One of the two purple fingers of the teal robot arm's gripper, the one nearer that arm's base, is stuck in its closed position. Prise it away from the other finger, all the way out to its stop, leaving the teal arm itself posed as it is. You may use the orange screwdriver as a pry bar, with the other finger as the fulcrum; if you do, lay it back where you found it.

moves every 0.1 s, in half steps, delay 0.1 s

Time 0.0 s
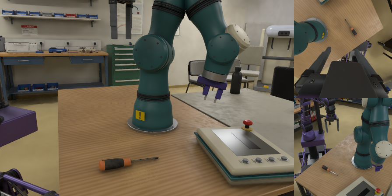C516 R483502437500600500459500409080e397444421

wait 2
Re503500487
hold
Re504502478
hold
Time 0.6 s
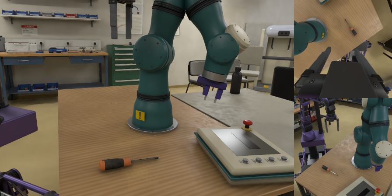C516 R483502437500600500459500409080e397444419

Re506502477
Re507502475
Re507502475
Re507502478
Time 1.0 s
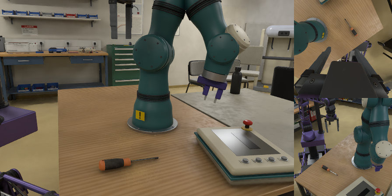C516 R483502437500600500459500409080e398445414

Re509504476
Re510506475
Re511506473
Re512508471
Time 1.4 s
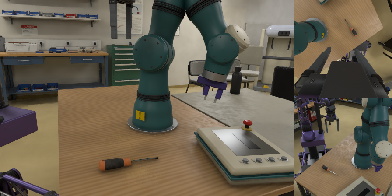C516 R483502437500600500459500409080e400446409

R501504498
R500508497501498498500e499500489
R497514495500496497500
R497524490499494494500
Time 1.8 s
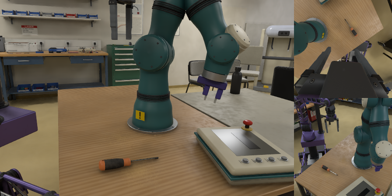C516 R483503437500600500460500408080e401446404

R497534488499490492500
R498540483500488490500
R496548479500488487500
R494556478500486487500
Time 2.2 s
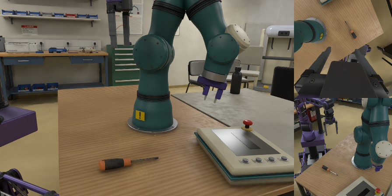C516 R482510434506600500466502406080e396444405

R494562475498484486500
R494568472500482484500
R489572471501482483500
R491574470501482483500e469494511
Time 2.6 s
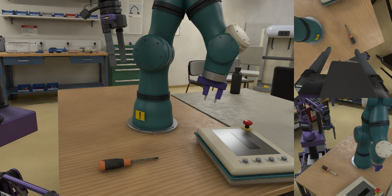C516 R481524429517599501478504403080e387442408

R491576470499480482500e478498498
R491578470499480482500
R491580473499480482500
R491578473499480482500
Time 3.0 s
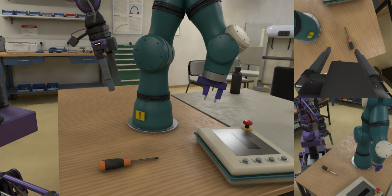C516 R479540422529596504493506400080e382441408

R491576470499480482500
R493574469499480482500
R495572471499480482500
R494568475499482482500
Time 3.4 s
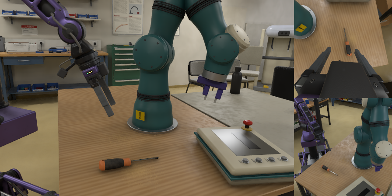C516 R477557416541591509510506401080e385442401

R492566478500482484500
R492562478500484484500
R493556479498486486500
R494548482499486489500
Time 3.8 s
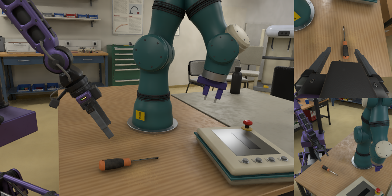C516 R476572411551585515524503403080e393447390

R494542485500488490500
R494536485499492492500
R496528492499494494500
R498516493500496497500
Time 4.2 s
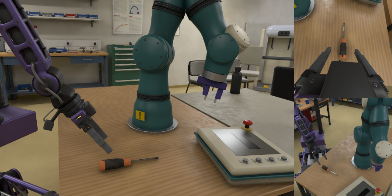C516 R474582407556581520533501405080e400452383

R498508496
hold
R500502500
hold
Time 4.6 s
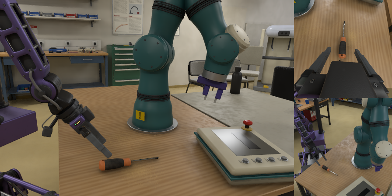C516 R474584407556580521534500406080e402454381

R501500498501500498476
R501502498
R502506501500500500500
R506512502
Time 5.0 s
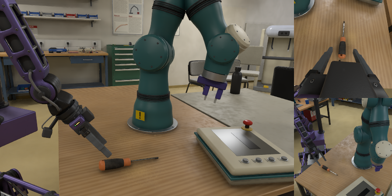C516 R474584406557580521534500406061e402454380

R507520501
R506526502
R508530503
R509532502500498500500
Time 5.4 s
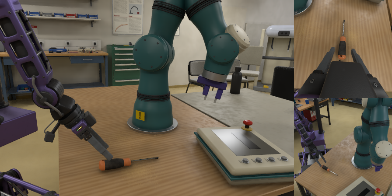C516 R475588407557580521534500406056e407457379

R509536502
R508534503
R506528505
R503522502
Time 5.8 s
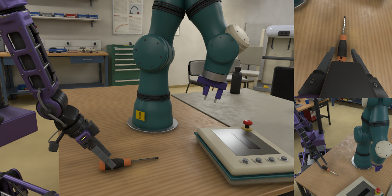C516 R477596408556580522535500406056e415463377

R503514500
R501508498
hold
hold
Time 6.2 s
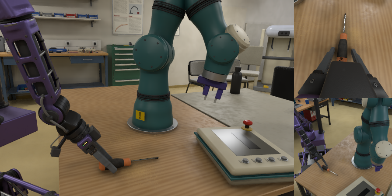C516 R478599408556580521535500406056e418465377

R500500500500500500460
R499500502500500500460
R500500500500500500460
R500500500500500500467
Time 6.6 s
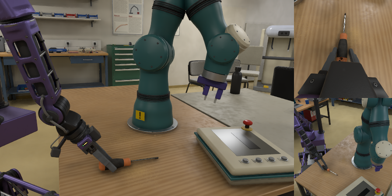C516 R478600408556580521535500406033e419466377

hold
hold
R502496501
R502490501
R503480500
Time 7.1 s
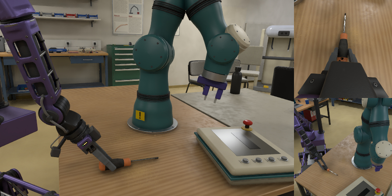C516 R478599408556580521535500406032e418465377

R501474498
R504466501500498500500
R508460503
R515454507502496501500
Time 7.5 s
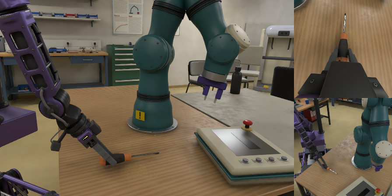C516 R478594408556580522536500407032e414461378

R519452508506492502500
R524450509508490503500
R528446509505488504500
R537446514505488504500
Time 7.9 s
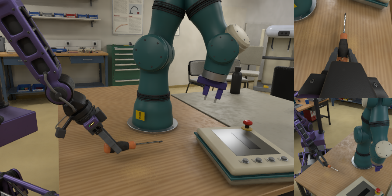C516 R482583409553580527540504409032e404458374

R545448517508488503500
R554448522508488503500
R560448524508488503500
R563452527506486505500
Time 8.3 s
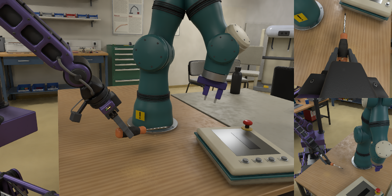C516 R492572413547581534548509413032e400464363

R567456527506486505500
R571460530508488503500
R572464531508488503500
R574468535508488503500
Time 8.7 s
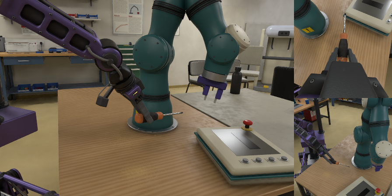C516 R506562419540581543556515419032e408473358

R572470538506488505500
R569474539506488505500
R564482538508488503500
R560486534506488502500
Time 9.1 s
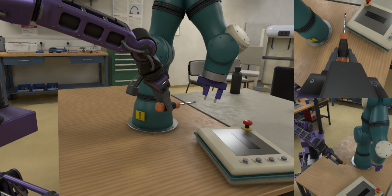C516 R522555427532580550563521426032e423483361

R554486532505490504500
R544488532505492504500
R538494530504492501500
R530496526504494501500
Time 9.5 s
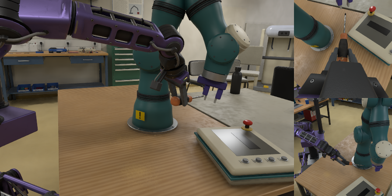C516 R534553434525579556568527432032e436492369

R524498524
R520500520
R515502517
R511502511
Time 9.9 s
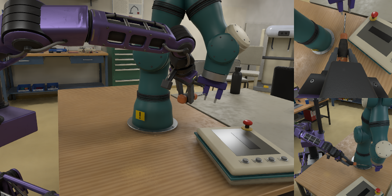C516 R539552439523578558570528434032e442496375

R507500508
Re504510498
R500500500500498500500
hold
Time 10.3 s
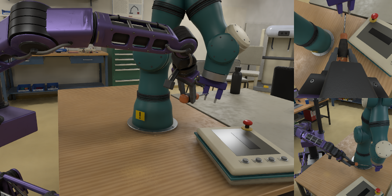C516 R541553441523578558570528434032e443498376

hold
R501500506
R504500511502502501500
R508500516
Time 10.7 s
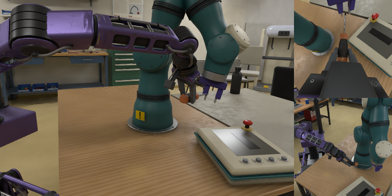C516 R541553442522578558571528435032e443498377

R511500519502502501500
R514502521503502502500
R517502526503504502500
R519502530502504504500
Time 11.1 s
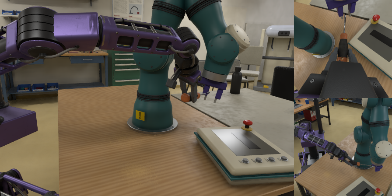C516 R543553446522578559569530434032e446500380

R521502532503504505500
R524504531505504504500
R522502533505506504500
R523500536502508504500
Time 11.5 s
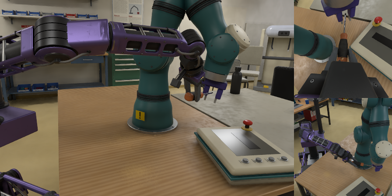C516 R548554452521577560566534433032e450503388

R521502534502510504500
R518500535503510502500
R518500532503512502500
R516500528500510503500
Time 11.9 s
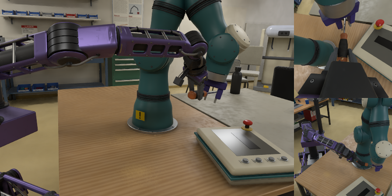C516 R552554460522577560560538430032e454506397

R513500523500508503500
R509500515502506501500
R507500508502504501500
hold
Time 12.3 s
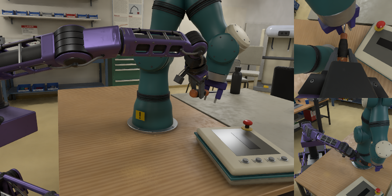C516 R555554465525577559555539426032e455507403

hold
hold
R498498503505506504500
R494498508508512509500
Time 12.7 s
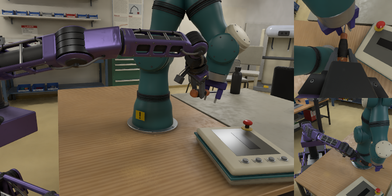C516 R556554465525577559554540426032e455508404

R495496509511514511500
R497498508513512510500
R497498508513512510500
R497498508513514510500
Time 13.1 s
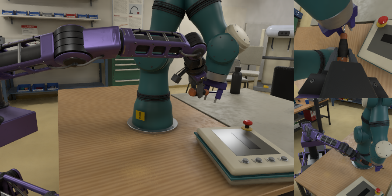C516 R555554467525574563544549425032e455507402

R497498508511514509500
R495498506509514507500
R493496505508514509500
R493496505507514508500
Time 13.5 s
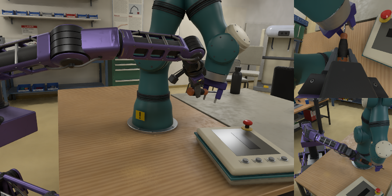C516 R553553469525570567534558426032e454507398

R493496505508512506500
R492498504506512505500
R493498502506510505500
R493498502505508504500
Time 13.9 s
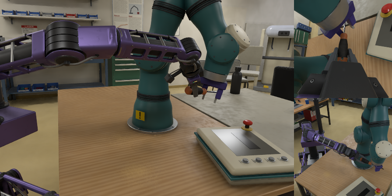C516 R552553470528567569526564428032e452505394

R496498502505508504500
R493496502503508502500
R494496501503506502500
hold
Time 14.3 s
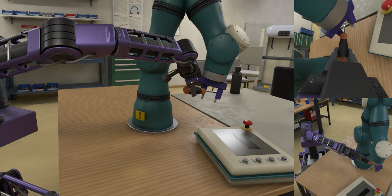C516 R551553471529565570521568429032e451503392

R498498499502504501500
hold
hold
hold
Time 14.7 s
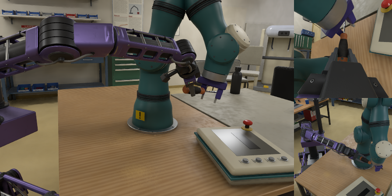C516 R550552471530564571519569430032e451503391

R499500502500502500500
R498500503502504501500
R495498503503506502500e499500489
R495498503503506502500
R492498504505506504500
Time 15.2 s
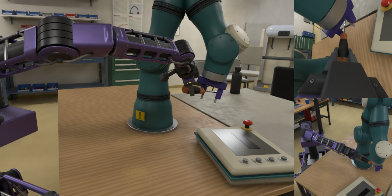C516 R550552472531563571516570431032e451503390

R491496505505508504500
R488496506506510505500
R488496509508508503500
R488496509508508503500
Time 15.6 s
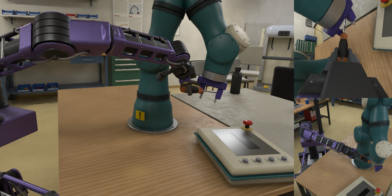C516 R548552473534561572510574433032e449501387

R488496509508508503500
R488496509508508503500
R489498507508506503500
R491498505506506502500
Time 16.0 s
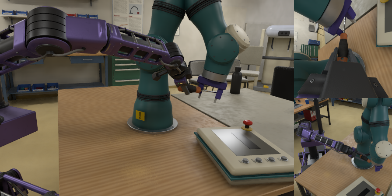C516 R546551475538558572503577436032e447499385

R492500507506504502500
R493500505
R495500503502502501500
hold
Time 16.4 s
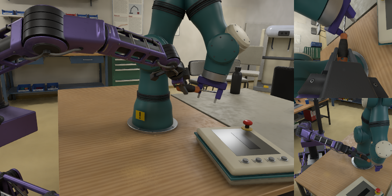C516 R545551475540556573501579439032e446498383

hold
R498498503502500501500
R496498505502502501500
R495498506502502501500
R495498506502502501500
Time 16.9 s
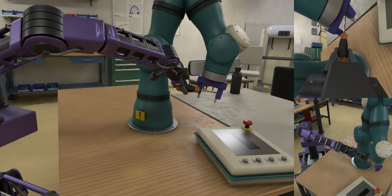C516 R545551475540555573500580440032e446498383

R494498508503502502500
hold
hold
R494498508500500503500
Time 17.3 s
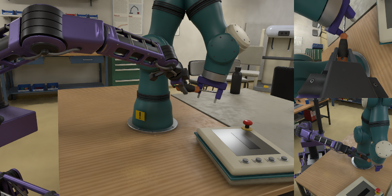C516 R545551475541554573499581441032e446498382

R491498508
hold
R488498506
hold
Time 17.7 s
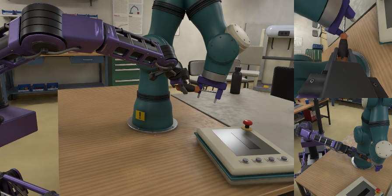C516 R544551475542554573499581441032e446497382

R488498506
hold
hold
R493500505499496502500
R493500502497492500500
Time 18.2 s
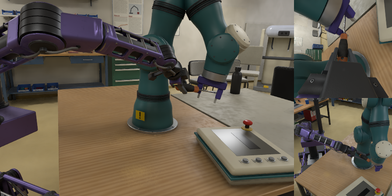C516 R544550475542554573499581441032e445497382

R496502499496490499500
R499502494494486498500
R500500490494482498500
R497500488494484495500
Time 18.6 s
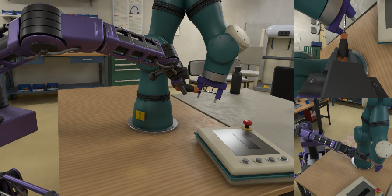C516 R543551474538556573503579438031e446498382

R494500485492484494500
R490500480489484494500
R486498479489488494500
R480496480489490494500
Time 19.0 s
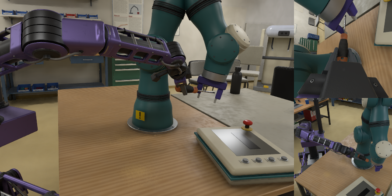C516 R542551471530560574514574434031e447500381

R476496479489490494500
R473496476489492494500
R468494473489494494500
R465494470488496493500
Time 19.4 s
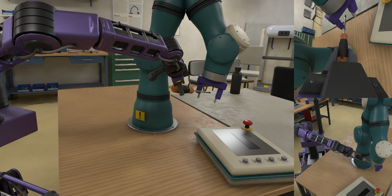C516 R537550466528564571522568430031e443496378

R465496467488496493500
R465496467487496495500
R468496470488498496500
R469496471489498494500
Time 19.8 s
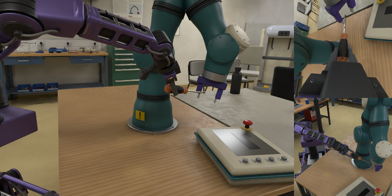C516 R530549459529570566527560425032e436488374

R474496475489498494500e474478485
R480496480491498495500e480482490
R487498485494500498500
R491500488496500499500
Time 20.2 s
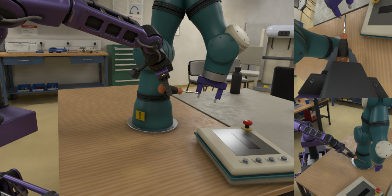C516 R524548454531573560530553420032e431482371

hold
R500500497
hold
hold
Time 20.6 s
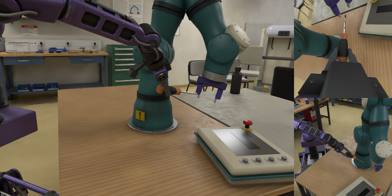C516 R523549452532574559530551419032e429480371

R497500498500500497500
R494500495
R489502489497500498500
R484506482495500496500
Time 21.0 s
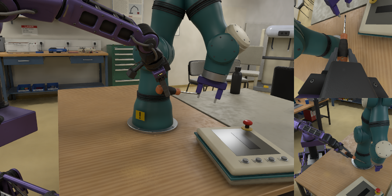C516 R522549451533574558531550419032e428480370

R479506476492500494500
R472508471492500494500
R466512466491500493500
R461518459489502491500
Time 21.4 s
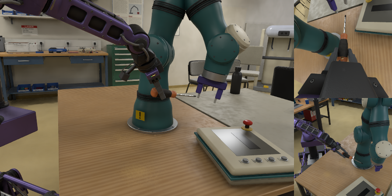C516 R516551446536576554532544416032e423476368

R456522455489502491500
R451526452487502490500
R450530448487500490500
R445534447486500492500
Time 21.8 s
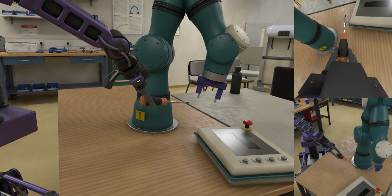C516 R506556436542578546534534412032e413469366

R443540443485502490500
R442544447486502489500
R442548447486502489500
R445548450486502489500
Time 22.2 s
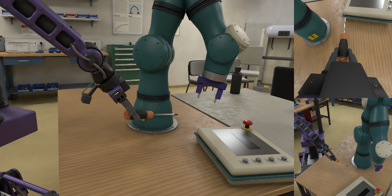C516 R494565424549579538535522409032e402462367

R449552455485500490500
R451558459485500490500
R460558464486502489500
R470552467487502490500
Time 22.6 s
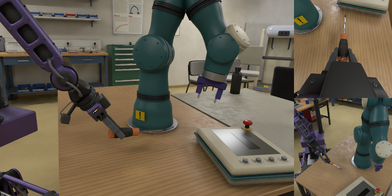C516 R483577414556578529536509407032e400456375

R479550471489502494500
R482550478491502495500
R484546485
R489542489
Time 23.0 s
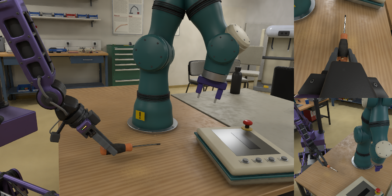C516 R478588409560577523535500406032e409457381

R495534493
R497530498
R498524499
R500520500
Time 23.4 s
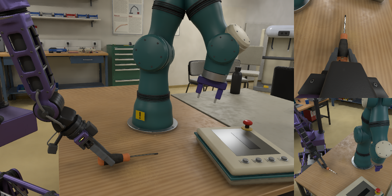C516 R477595407560577523535500406032e416462379

R499516502
R500512503
R502508501
R500506500
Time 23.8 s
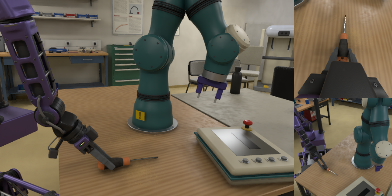C516 R477599408560577522535500406032e419465378

R500504500
R500502500501500498500
hold
hold
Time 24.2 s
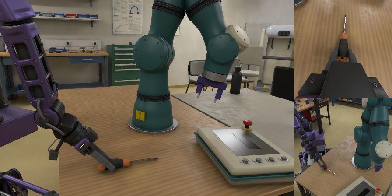C516 R477599408560576523535500406032e420466377

R500500500500500500540
R500500500500500500540
R500500500500500500538
hold
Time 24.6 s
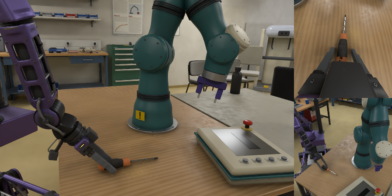C516 R477599408560576523535500406063e420466377

hold
hold
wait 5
R500492500
R500482500499500502500
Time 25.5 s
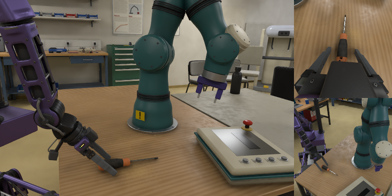C516 R477599408560577523535500406080e420466377

R500468500498500503500
R500454500
R500440500499500504500
R500428500499500504500
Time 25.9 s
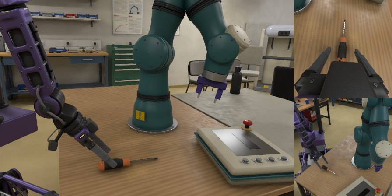C516 R477591408559578522535500406080e414460380

R502420501499500504500
R500422503498500506500
R502426501498498506500
R500432500499498504500
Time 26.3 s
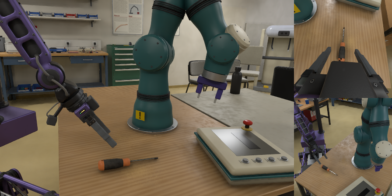C516 R477574408555581521535500406080e397450384

R500432497499500504500
R500428500499500504500e430512450
R498432499499500504500e439514455
R498440499
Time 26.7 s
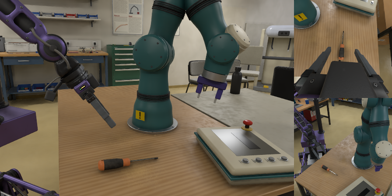C516 R477559407552583519535500406080e380450375

R500454503499498502500
R500470500
R500484500
hold
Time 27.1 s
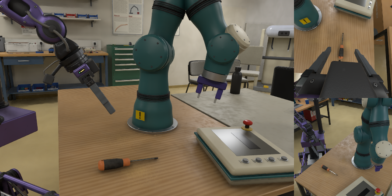C516 R476550407551584519535499406080e373452371

R502500501502500501500
hold
hold
hold
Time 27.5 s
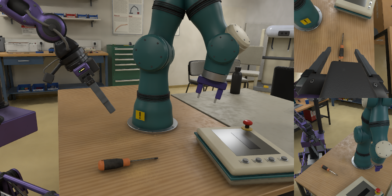C516 R477550407551584519535500406080e372452370

hold
hold
hold
hold
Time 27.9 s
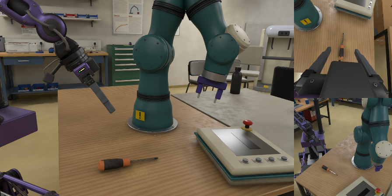C516 R477550407551584519535500406080e372452370

hold
hold
hold
hold
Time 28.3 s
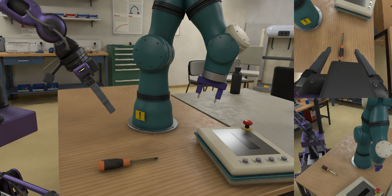C516 R477550407551584519535500406080e372452370

done
